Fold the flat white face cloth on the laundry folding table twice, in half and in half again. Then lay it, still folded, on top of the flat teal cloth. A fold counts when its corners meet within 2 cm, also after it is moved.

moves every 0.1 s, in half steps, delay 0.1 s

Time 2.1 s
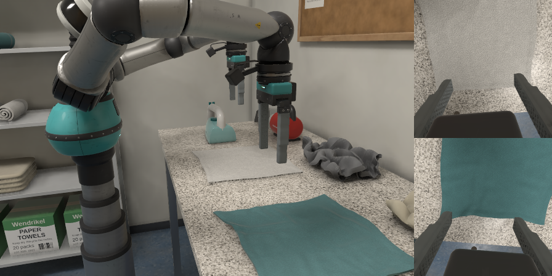C516 R530555405500600500522500402080e467486384 L522547513500600500522500402080e470501555

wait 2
R498500496
R495500491
R492500483500502500500
R489500477500504500500
R487502474502504500500e480502484
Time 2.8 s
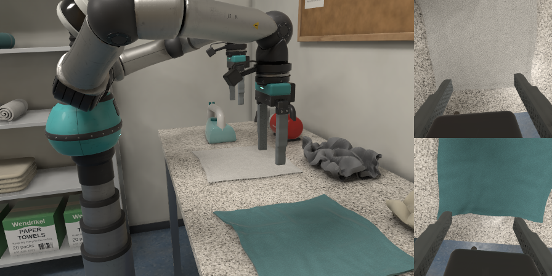C516 R529555403500600500521500402080e466487382 L522547513500600500522500402080e470501555

R484504470e476502483
R480506468502502500500e473508479
R476510467504504499500e471514476
R472514467504504499500e468518474
R470518472506502501500e468522474
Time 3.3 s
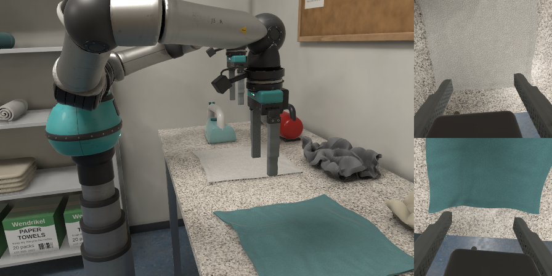C516 R524557394501600503518503402080e459489377 L522547513500600500522500402080e470501555

R469524476506500501500e470526474
R467530482508498501500e470532474
R469534492510496503500e473538475
R470538502512494502500e477544477
R472542514512492502500e477548479
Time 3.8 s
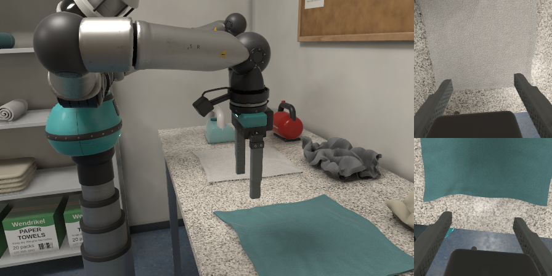C516 R515565390499599512519512403080e451498369 L522547513500600500522499402080e470501555

R473546526514488502500e486552484
R477546539516484502500e496558488
R483544553516480502500e501558492
R486540564514476500500e512558496
R489536574514474498500
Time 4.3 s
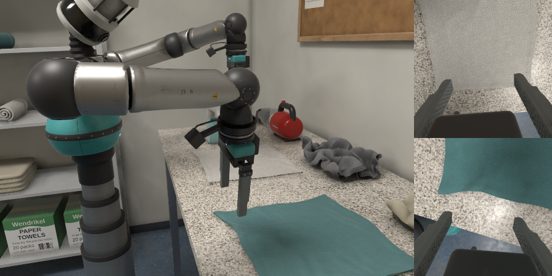C516 R509577401495597526533526409080e448512365 L522547513500600500522500402080e470501555

R493530584516470498500e523556507 Le498500500
R493524590514466496500e534554514
R496514597511462493500e541544519
R495510599509460493500e545534522
R494502596507460491500e550528528
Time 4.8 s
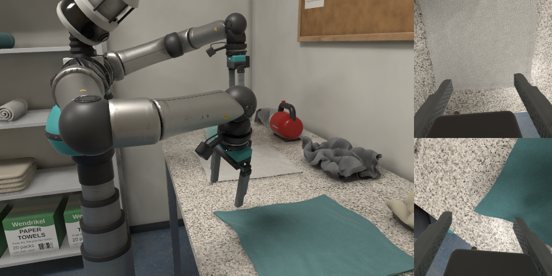C516 R507584425489593534561534428080e455527368 L522547513500600500522500402080e470501555

R494496592505458489500e550520530
R493492586502458488500e553510534
R490490582500458486500e553502536
R489488572496458484500e551494536
R488486564494458485500e549486536
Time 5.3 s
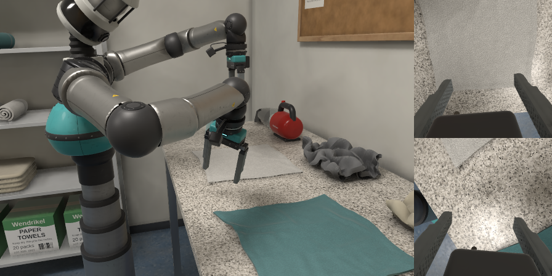C516 R505582449486594531587526459080e469531377 L522547513500600500522500402080e470501555

R489484556492460485500e545482535
R490484546492464483500e541474537
R491486537490466483500e537472536
R492488529490468485500e530468530
R493488523488470485500e528464531
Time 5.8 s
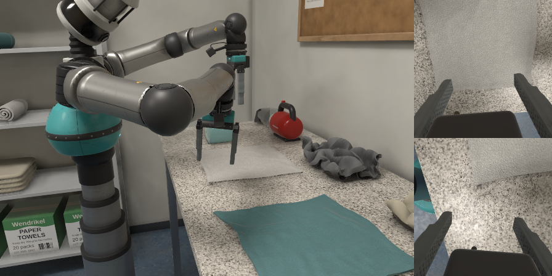C516 R502578462492598518599509491080e482526387 L522547513500600500522500402080e470501555

R494490519488474485500e524470527
R496490513488478487500e519472526 Le500502500
R499490508491480489500e515472524
R499492506491484489500e510472517
R499494504491488491500e510478519
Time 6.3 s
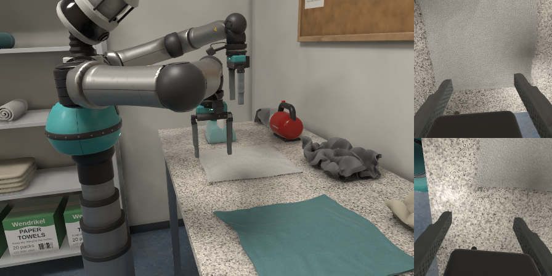C516 R501575466502600507599497514080e488517394 L522547513501600500522500402080e470501555

R498496502493490495500
R502496502495492495500e506486511
R500500500
R502498502500498498500
R500500500
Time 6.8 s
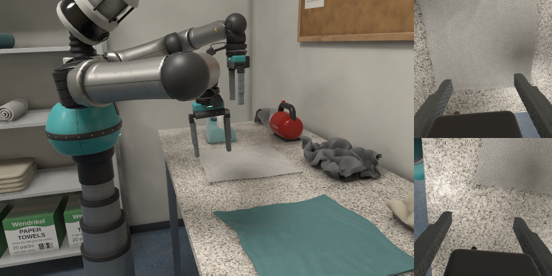C516 R501574466507600502598493521080e489513398 L522547513500600500522500402080e470501555

hold
hold
R501504504500500500497 L491512507500488500497
R499510508500500500490 L478526517500474498490
R498516512 L467542526498458498500
R498520516498500500494 L458552534498446498494
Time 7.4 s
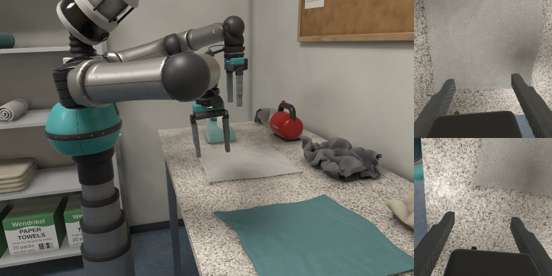C516 R501575467507600502597493521070e490513398 L520550515501600500531499405070e468502558

R500522518 L454558534500442498500
R498522518500500500493 L454558534500442498493
R496522515 L454558534498440498500
R498522514500500500494 L452558534498440498494
R498522516 L452558532498442498500
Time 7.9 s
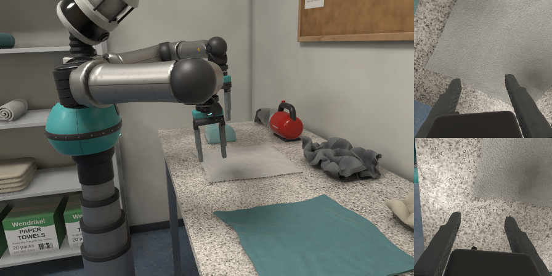C516 R500581471507600501597493521057e493516403 L508565524504600499575497434057e459509573

R496522517500500500493 L452558532498442498493
R496522515e508506515 L452558532498440498500
R496524515500500500493e508506515 L451558530500440498493
R494524515e508510515 L451556528500442498500
R494522513500500500497e506512513 L451556528498444498497e476520515
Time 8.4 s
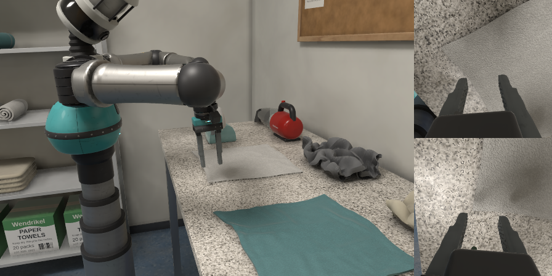C516 R499587476507600501597493521037e495518408 L494581533506600500599494484037e447516584

R495516511e504508512 L461546523498452498500e466516518
R497512506 L472532516498466498500
R496508502 L485516508500482500500
R498502502 L496504502
hold
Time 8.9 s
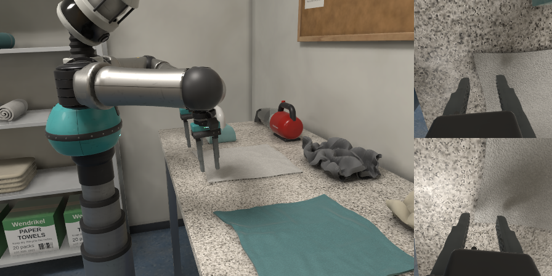C516 R498592478507600501597493521034e496521411 L485592538507600501597493521034e438521589

hold
R503512508 L504514501
R506526513 L508526503
R506534511500502500500 L507532505500502500500
R503534506 L504532503
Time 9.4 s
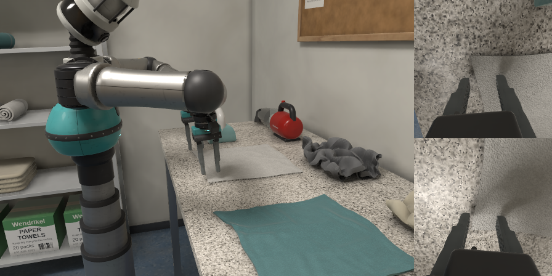C516 R499595480507600501597493521034e496522412 L486596538506600502597493521034e439522588

R501528504 L502526500
R500520502 L500520500
L500510500
hold
hold
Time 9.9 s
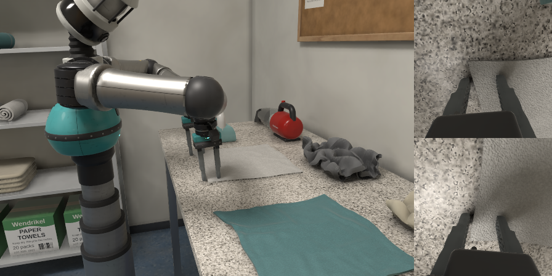C516 R499600481507600501598493521034e497526414 L486600538507600502598493521034e439525588

R504506499500500500490 L502506502500500500492
R506506501500500500490 L506506501500500500483
R510506501500500500490 L508506503
R510504501500500502490 L506506501500500502491
R508506501500500502491 L506506503
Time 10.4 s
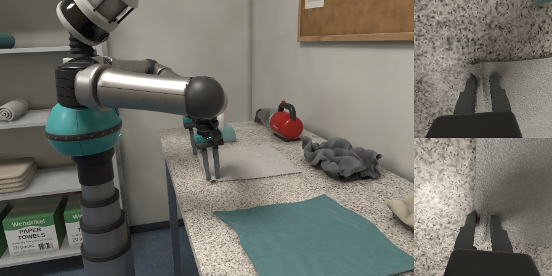C516 R500600481507600502598492521015e497526414 L488600539508600502598492521013e440525588

R508506501498500500493 L506506501500500502495
R506506501 L508506503500500500495
R506506501 L506506503
R506504499 L502506504
R504498499500500502500 L501500504500500502500
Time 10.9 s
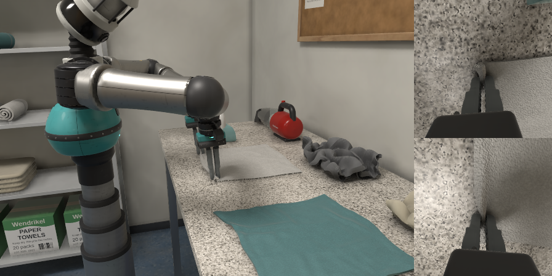C516 R502600482507600501598493521006e497526415 L490600539508600501598492521004e441525587

R508482501501500504500 L506482503499500504500
R514464502499500506500 L511464505499500506490
R519456504499500506500 L517456504499500508500
R521460505499500506500 L521460503499500508500
R521470503499500506500 L523468503499500506500
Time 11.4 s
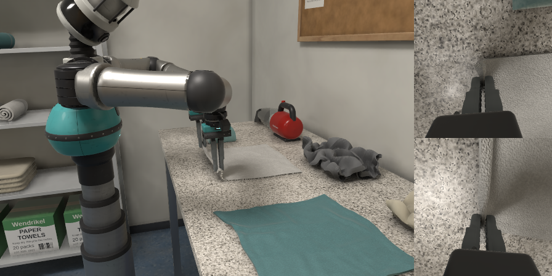C516 R505593482502600501598497521006e497523415 L493592540503600500598497521004e442522586

R517480504499500504500 L517480504499500504500
R508488501 L510490503
hold
R500500500 L500500500
hold
hold
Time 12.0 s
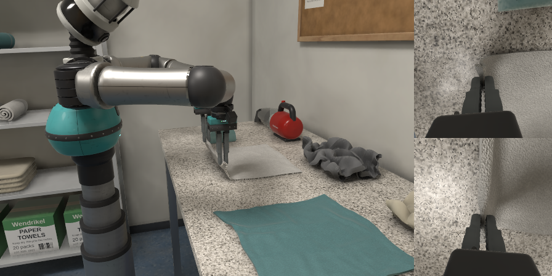C516 R508589483500600500598500521006e497521416 L496588540500600500598500521004e445520585

hold
R512482502 L512482502
R529462504 L529462506
R551446507500500498500e502466514 L550446510502500500500e524472485
R572440511501500496500 L570440511502500498500e533468476
R588450513 L587450515501500496500e542474466
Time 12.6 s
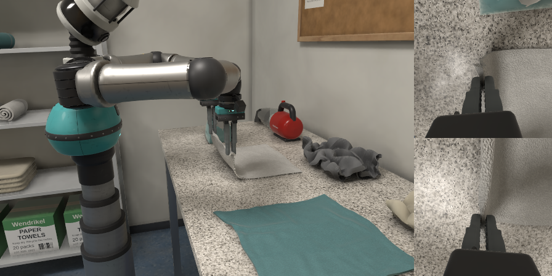C516 R517580484501600500598499521006e498517418 L504579542501600500598499521004e448517583

R597472514500500498500 L595470518
R601500515499500496500 L599500519501500496500
R599526514 L597524518
R590552513501500494500 L589550517501500496500
R578568510 L579566516
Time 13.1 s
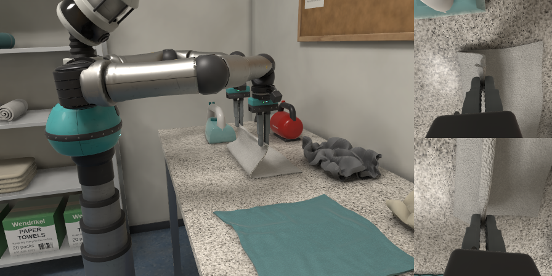C516 R542578488503600501598497520006e500516432 L530577546503600500598497521004e462515570

R560570508 L558570515503500496500
R545564506499500494500 L542562511
R531552502 L527550509501502496500
R520538499 L517536504
R510520501 L508520503
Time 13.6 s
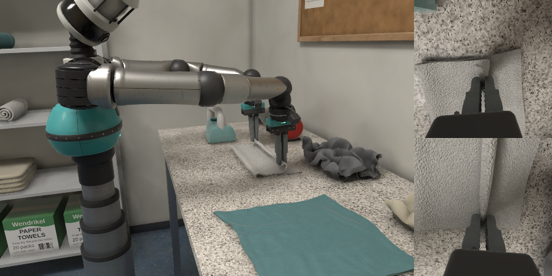C516 R555594490506600501598494521006e498526448 L542593549506600501598494520004e472524556

hold
hold
hold
R502500500500500500509 L502500504500498500511
R506500499500500500519 L504500501500498500522
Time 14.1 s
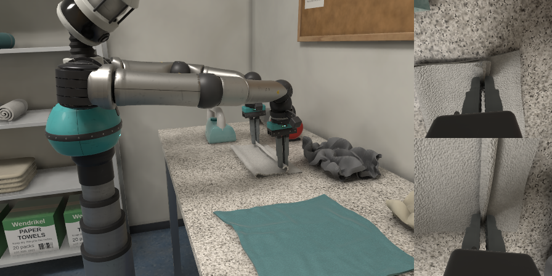C516 R556596490506600501598494521008e498527450 L543595549507600501598493520004e472526555

R508498501 L506500501
R511498505500500500509 L510498501500502500512
R513498504 L512498500
R511496505500500500504 L512496502500500500504
R513480504501500496500 L514480502501500496500
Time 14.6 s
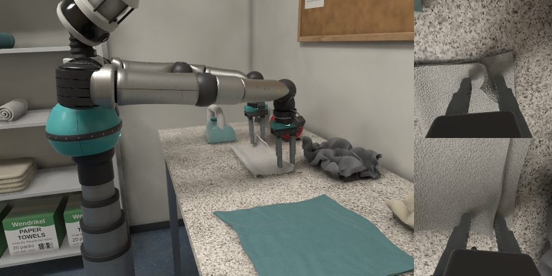C516 R559595491506600501598494520034e496528458 L546594550507600501598493520033e474526551

R517464504501502494500 L516464502501502492500
R512464500501518496500e503480496 L510466503501516494500
R500472500502538502505 L502476502500536498500
R493472495505562507500 L496476501500558500500
R487466494507578509504e508482483 L492470501500574500503
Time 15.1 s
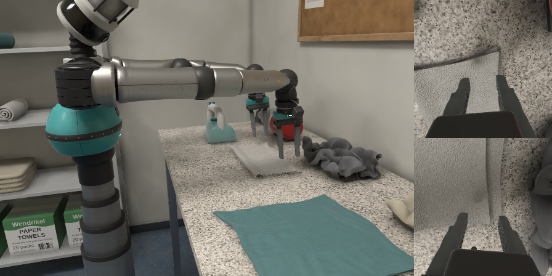C516 R561587491508600501600492500039e495524462 L548587550511599500599489502033e474523551

R483468492505578509500e520476439 L486472502500574500500
R480476484505572507500e525480424 L480480503500568502500
R474482483505572509503e517486425 L476488503500568502500
R467486482507578509500 L471496506498574500500
R465490480507584509504 L467502506498580500503
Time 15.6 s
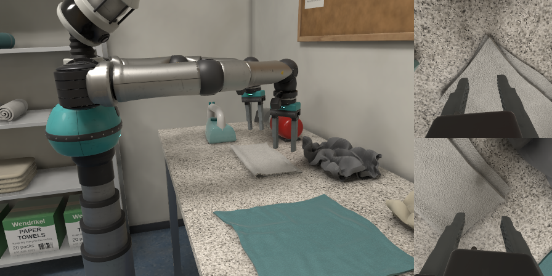C516 R555580488502600504576501435046e499519448 L543581551508599494578490439036e471520558

R463498479507588511500 L465510507500584502500
R465500482507580511500 L470512504500576500500
R472500485505562509500 L476510503500558500500
R483500490503540506500 L484506502500538500500
R494502497502518502500 L494504501
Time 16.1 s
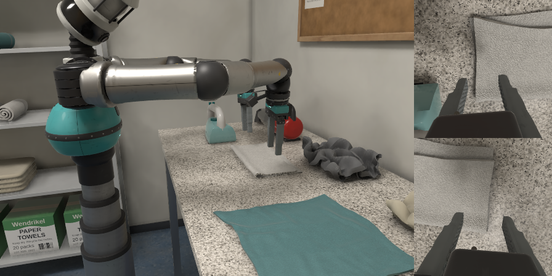C516 R547579483499600509517509402050e500519430 L535584552503599490524490404039e466521565

R498502500 L498502500500504502500
hold
R500500500
R510506503500498498494
R530522510499496492500
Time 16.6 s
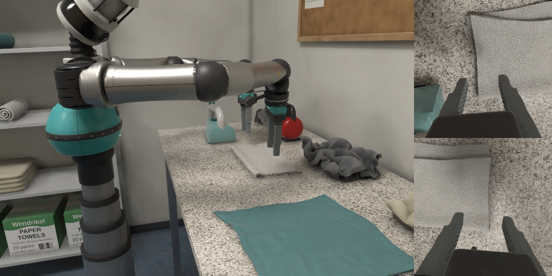C516 R546580482499599510512510401050e500519428 L535584552502599490520490403039e466522565

R541536517498492486486e502508532
R542542517498490484500
R538544513498492486496
R527554509499494490500
R519552506499496492500
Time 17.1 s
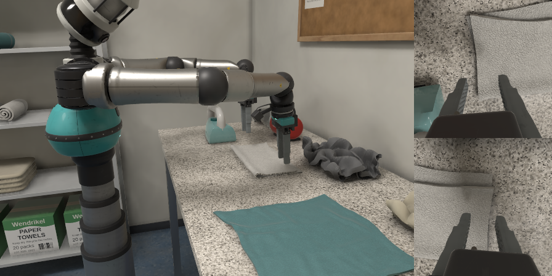C516 R556590486509599509520507402032e500523436 L535584552502600490520490403039e466522565

R510542503
R504526503500500498492
R501512504
R499502506502500500490
R499500506502500500490
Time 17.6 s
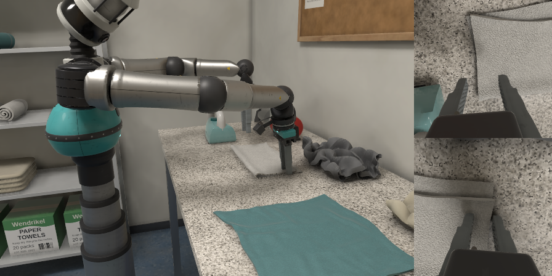C516 R558598487512599509521506402020e499528440 L535584552502599490520490403039e466522565

R499500506500500500492
R499500506500500500495
R499500506500500500495
R499500506
hold
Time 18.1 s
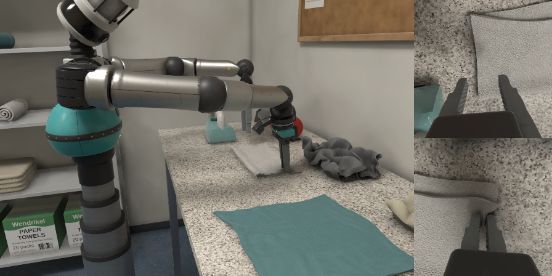C516 R558598489512599510521507403005e499528441 L535584552502599490520490403039e466522565

R500496502
R496484502
R491460505
R483446506
R473444510
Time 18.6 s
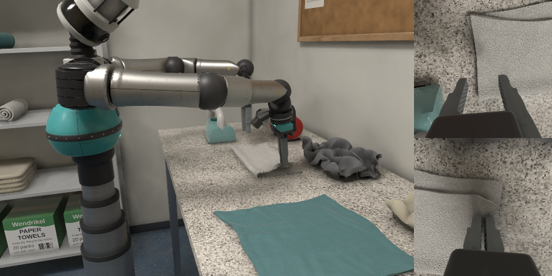C516 R556593490512599510521507403004e499526440 L535584552502599490520490403039e466522565

R471452512
R475464511e500474486
R481480507
R490492503
hold
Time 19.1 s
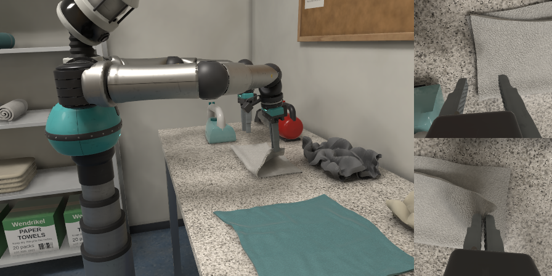C516 R550583493512599509521507403004e500519435 L535584552502599490520490403039e466521565

hold
R512502500
R524508501
R534518502
R540528499
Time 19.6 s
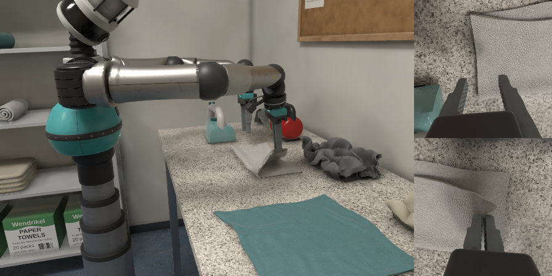C516 R553584493511599510521507403004e500520437 L535584552502599490520490403039e466522565

R540536499
R534540500
R522536499
R512528498500500498511
R506516497
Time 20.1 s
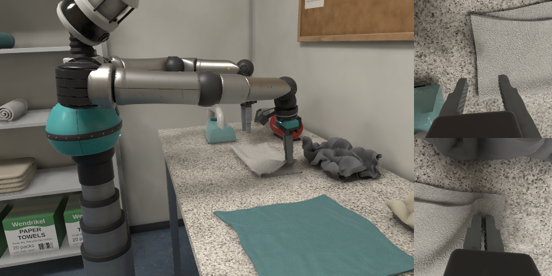C516 R562593493512599510522507403004e498526450 L535584552502599490520490403039e466522565

R502504498500500500519
R501498494
R503496490500500500507
R504498485
R502494486500500500504
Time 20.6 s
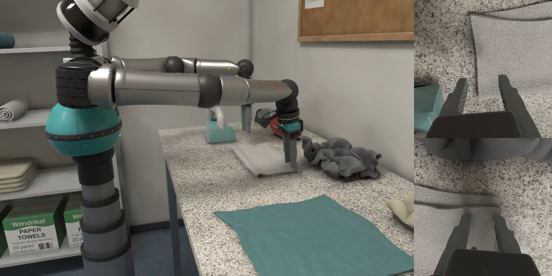C516 R562594491512599510522507403031e498527451 L535584552502599490520490403039e466521565

R502478484
R498458484500502500512
R471444480501506508500
R442440475502510514509e508460420 Le502500500
R434456476502512514500
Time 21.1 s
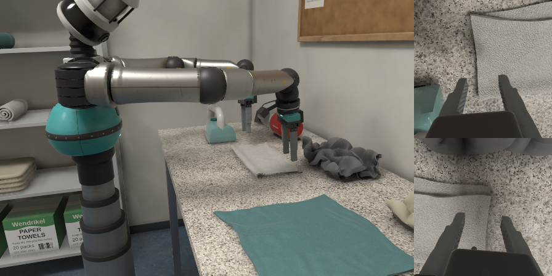C516 R559585486509599510518508402051e500523441 L535584552502599490520490403039e466522565

R439476480502510514500
R460492489
R485498494
hold
R500500500
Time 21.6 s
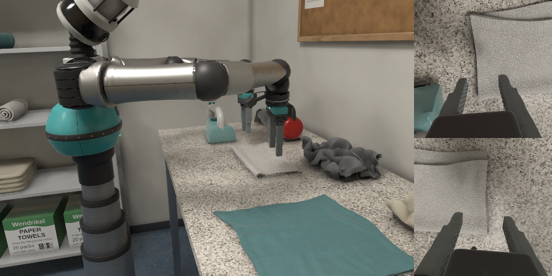C516 R548580482502599510512510401052e499519427 L535584552502599490520490403039e466522565

L502502500
L505520495
L509544491
L511556491500502500500
L509558491
L505550495
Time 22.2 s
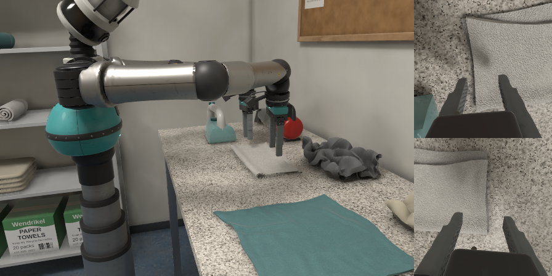C516 R548580482502599510512510401052e500519427 L536592551501599490520490403039e468525562

L502538498500500498490
L500520498
L501506496500500500482
L501506494
L501506494500500502490
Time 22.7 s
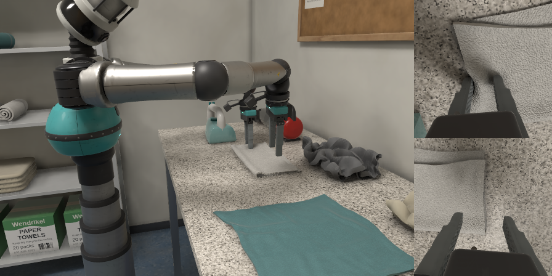C516 R548580482502599510512510401052e500519427 L537599549502599489519489402021e469529560

L501506492
L499506494502500500494
L501506490502500500494
L499508492
L499506492
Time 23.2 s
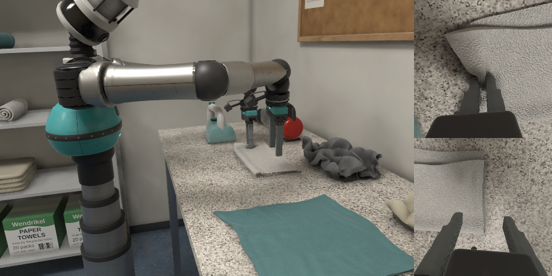C516 R548580482502599510512510401052e500519427 L538599547503599490519490402007e470529559

L499502496
L499486494502500502500
L500468488504500501500
L504456483506500501500
L503456479508500503500
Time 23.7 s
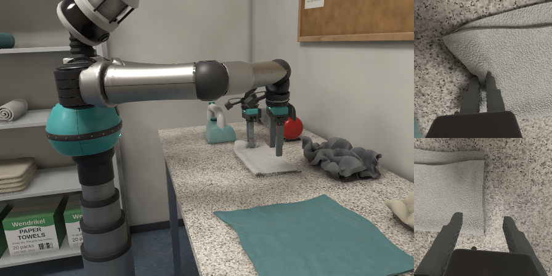C516 R548580482502599510512510401052e500519427 L538596545502600492519491402007e470527559

L505464477
L504476481504500501500
L501486490
hold
hold
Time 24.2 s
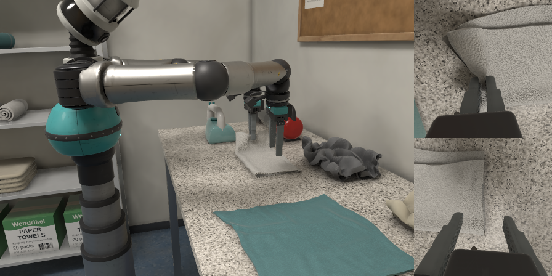C516 R548580482502599510512510401052e500519427 L539588541500600497520497402007e472523556

hold
R502500488 L504482487
R505498473502498502500 L507462473498498498500
R506498455504496503500 L510444450496496499500
R507498445506496503500 L511440432494496499500
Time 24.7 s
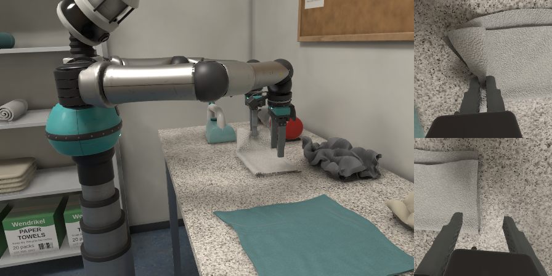C516 R549580478501599511513511402052e499519425 L540582537501600495520495402007e473521555

R508498438506496503500 L517448415494496499500
R510498438506496503500 L518466407494496499500
R510498438504496503500 L518492403494496499500
R508496440504494503500e490496467 L518514403494496499500
R507496449504496501500e492494473 L518540409494496497500
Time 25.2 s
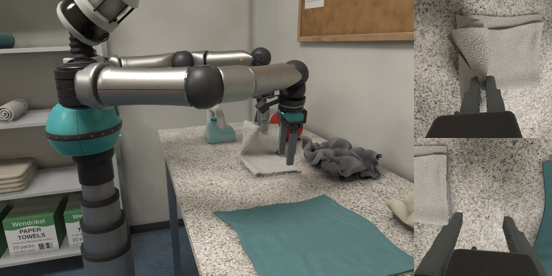C516 R551579462497599517517517403052e497520414 L544574512502599489524489403007e478516541

R507498457504498501500 L516556421494496497500
R504500469502498502500 L511562442494496499500
R503500477502498502500 L509558459494496499500
R502498488 L507548473
L504534483498498498500
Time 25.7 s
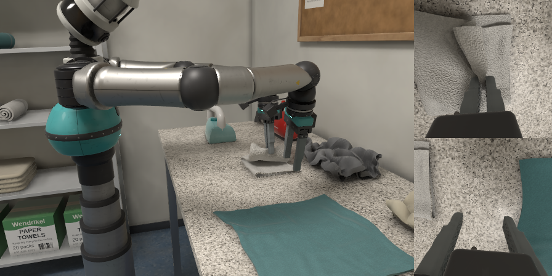C516 R553578452496598520519521404052e495520409 L547588495504599484527484405007e480524525

L503518494
hold
hold
hold
L502498498500500500513
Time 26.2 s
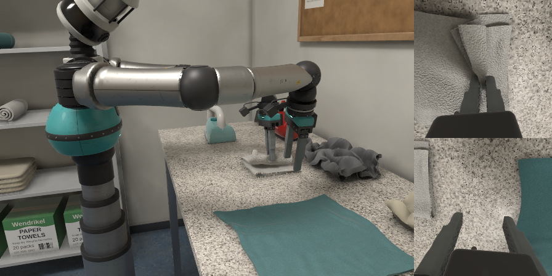C516 R553578452496598520519521404052e495520409 L548592494504599484527483405007e480527521

L501498496500500500527
L502498488
L504498485500500500519
L504498481
L502494482498500498505e495496464
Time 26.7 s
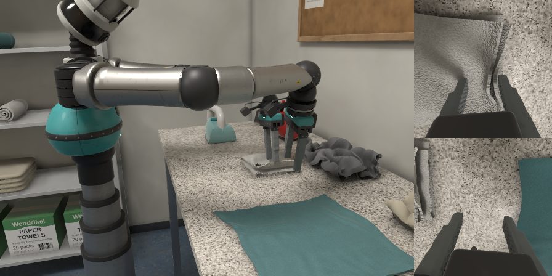C516 R553578452496598520519520404052e495520409 L548591491505599484527483405040e480526515

L504480483494500497500e504494516
L504464485488500498500e506488560
R496504519 L502456502490502497500
R491504539 L494460517494502499500
R488504566 L488464546496504499500
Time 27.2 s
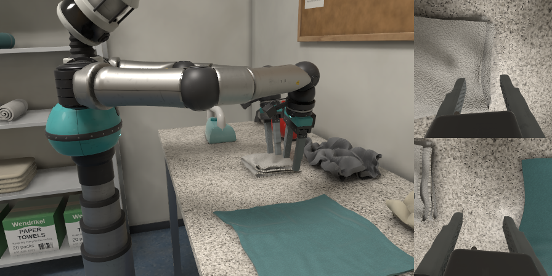C516 R552579455496598520519521404052e495520410 L549583489506597477526476406044e480524520

R483508589 L478478579496506501500
R481510601 L474492596494508501500
R481510601e513498557 L474504596494508499500
R482508583 L478510581496506499500
R488504562 L484508561496504501500
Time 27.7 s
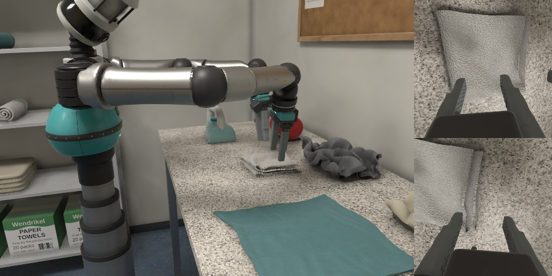C516 R547581479496598520519520404052e499521421 L543580511506596473520472406044e476523547

R494504533 L492506531
L497502510500502500500
R500500500
L500500498
R500502500 L502502500
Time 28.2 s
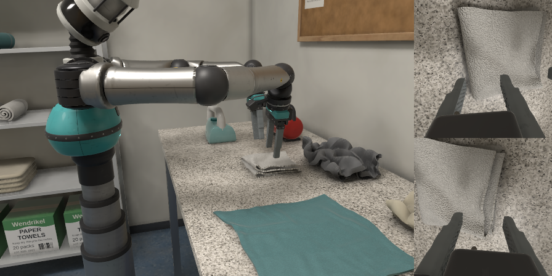C516 R546581485496598520519520404052e499521427 L541581517506596471518471406044e473524554

R505522505 L506522497
R507550511500498500500 L511548494500498500500
R508566513 L514562496
R505566509500498500500 L512564498500498500500
R503554506 L506554499
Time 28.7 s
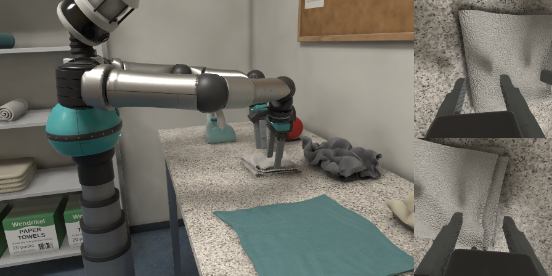C516 R548592487495598520520521404052e499526431 L544591516506596471519471406044e474528550

R502540502500500498487 L502540498500500500491
R501522504 L502522498
R497510508500500500474 L503510494500500500481
R497508510 L503504492
R499508506498500500490 L501504494502498500490
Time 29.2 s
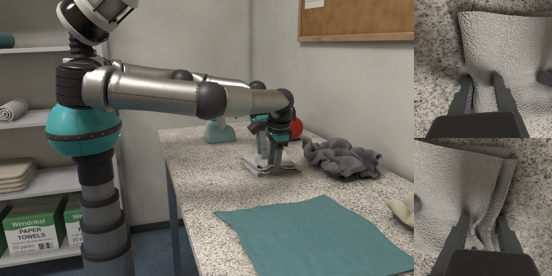C516 R547599490496598521520521404030e499531434 L545598514506595471519470407023e475533546

R499510504498500500490 L501506494502500500490
R497512506498500500490 L501508496502500502491
R499514504496500501491 L501510494502500502492
R497514506496500502492 L501510494502500502494
R497512506498500502494 L501508496500500502494
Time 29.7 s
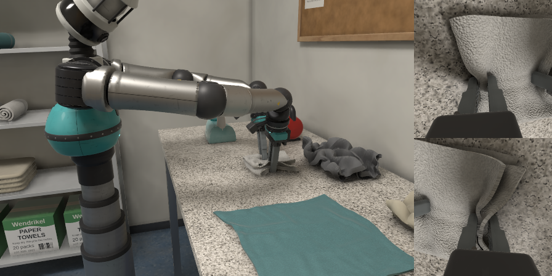C516 R547599492496598521521521404013e499531436 L545598512506596471520471406010e476532544

R499510504498500500494 L501504496500500502495
R498492502498500500494 L500488498500500500495
R498470502e501476494 L500466498500500500495
R498452500 L500450500
R500444498 L500442498
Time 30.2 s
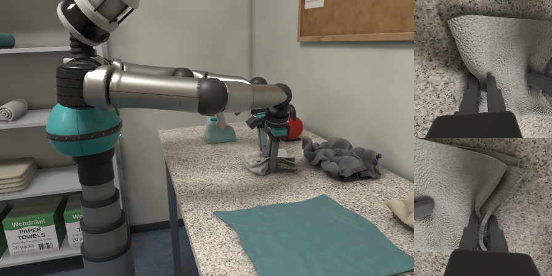C516 R547594493496598520521520404011e499529436 L545593512506596471520471406008e476531544

R500454500 L500454498
R500466502 L500466500
R500480500 L500482500
hold
L500500500
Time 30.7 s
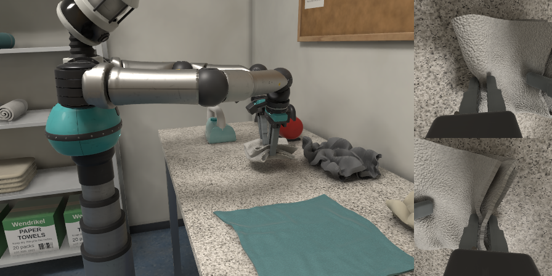C516 R547585493496598520520520404011e500523435 L545584512506596471520471406008e476525546

R500500500
hold
hold
hold
R497494478 L497494478498500498500
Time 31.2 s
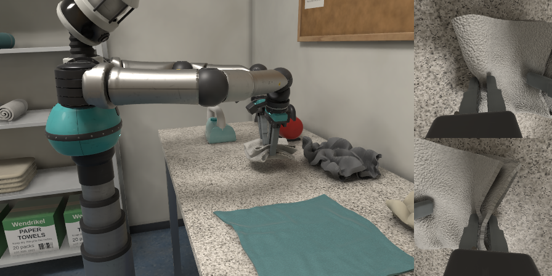C516 R547585493496598520520520404011e500523435 L545584512506596471520471406008e476525546

R496486450 L496488452494500497500
R494482420 L494484420491498493500
R491484400e484488405 L491486398487498492500
R488488391500498502500e478490406 L488490391485500490500
R488490389500498502500e472490411 L488492389485500490500
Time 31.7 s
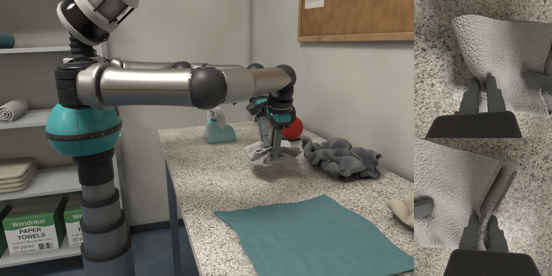C516 R545582474496598520521520404011e498521419 L543581493511593464519463409008e476526546

R488492391 L490494388485500490500
R488494389500498500500 L490496388485500492500
R488494389 L490496388485500492500
R488498389 L488498389485500490500
R488498391498498500500 L488500389485500490500
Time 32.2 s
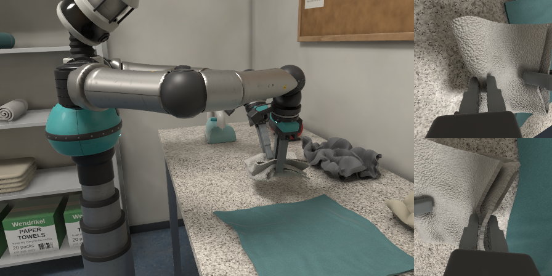C516 R542580443496598520522521405011e489520396 L540580462518586452515450415008e478528537

R488500391 L490502388485500490500
R488504389 L490506390485500490500
R488508391500498502500 L488510393485500490500
R490516392e470496470 L488518393485500492500
R489528399 L491530396487500492500
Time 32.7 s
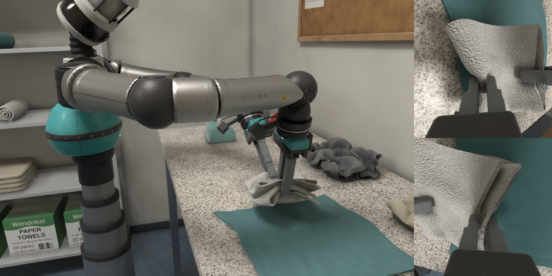C516 R539581413494598520523521405011e478521383 L536581432525577441510437423008e479533522

R494542422 L494544422
R498554450 L498552452496500497500
R501550478498498498500 L501550480
R501538496 L501540496
R502522502 L500522502
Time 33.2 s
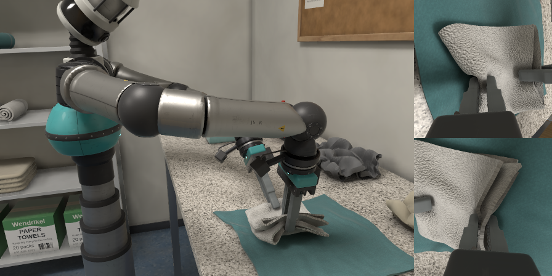C516 R538593398495598520524520405011e474524379 L535593417528573437509433426008e475540506

hold
hold
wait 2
R500500500500500500510 L500500502500502500510
R501498494500500500505 L499496506500502500504
R503496490500500500519 L499492510500500500510
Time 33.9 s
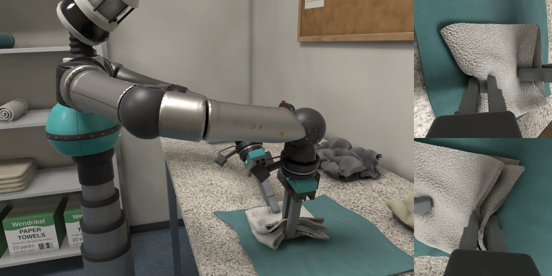C516 R538594398495598520524520405014e474525380 L535595417527573437508433426016e475541505

R502496488 L498492512
R502496488500500500526 L498492512500500500525
R504496485 L498490512
R504494487500500500509 L498488512500500500510
R503488492 L494480517502500502500
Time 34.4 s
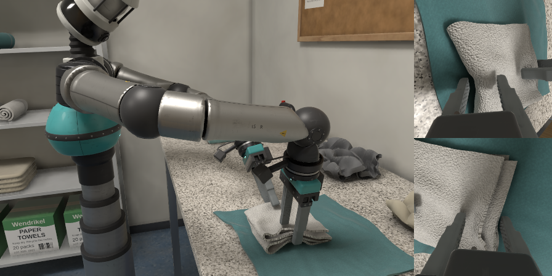C516 R539593395495598520524520405049e475525380 L535593420527573437508433426038e476540510

R499478496500500500503 L493468525504498503505
R499464496 L489450538507498505500
R499454494500500500503 L482438549509500507506
R497450494 L479436555509500507500
R495450493500500500503 L477436557511498507505
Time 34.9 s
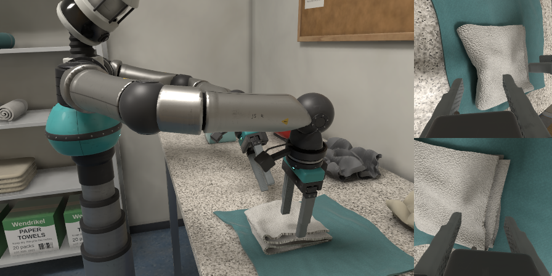C516 R539586393495598520524520405056e474522380 L532582429525577441511437423052e479533520

R495450491 L473438560511498507500
R493452491 L473444558509500507503
R493462493 L478456549507500507500
R493474493 L482468535507500505500
R495486495 L490486517
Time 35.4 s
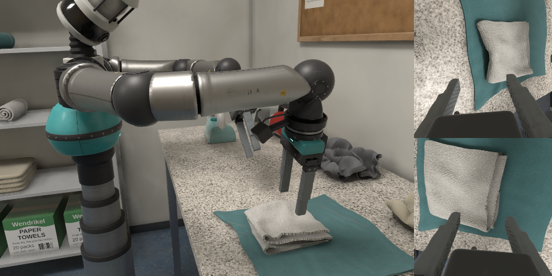C516 R537573391495598520524520405059e473519378 L525566445522583448515445418060e479522534

hold
hold
L500500500
hold
hold
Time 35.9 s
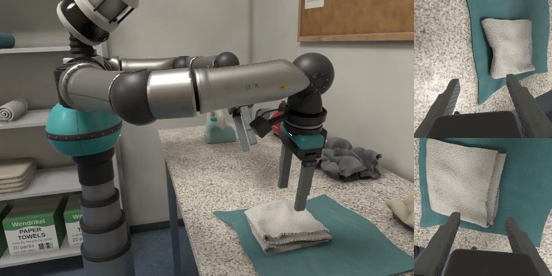C516 R537571390495598520524520405059e472518378 L524565447520584450516447417060e479520536

hold
hold
hold
hold
hold
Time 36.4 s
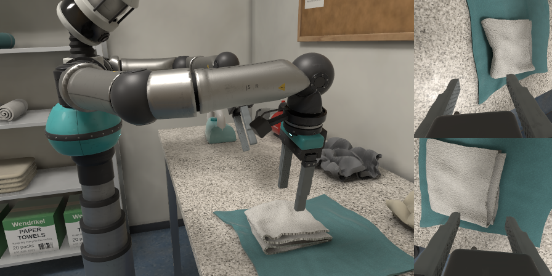C516 R537571390495598520524520405059e472518378 L524564447521584450516447417060e479520536

done
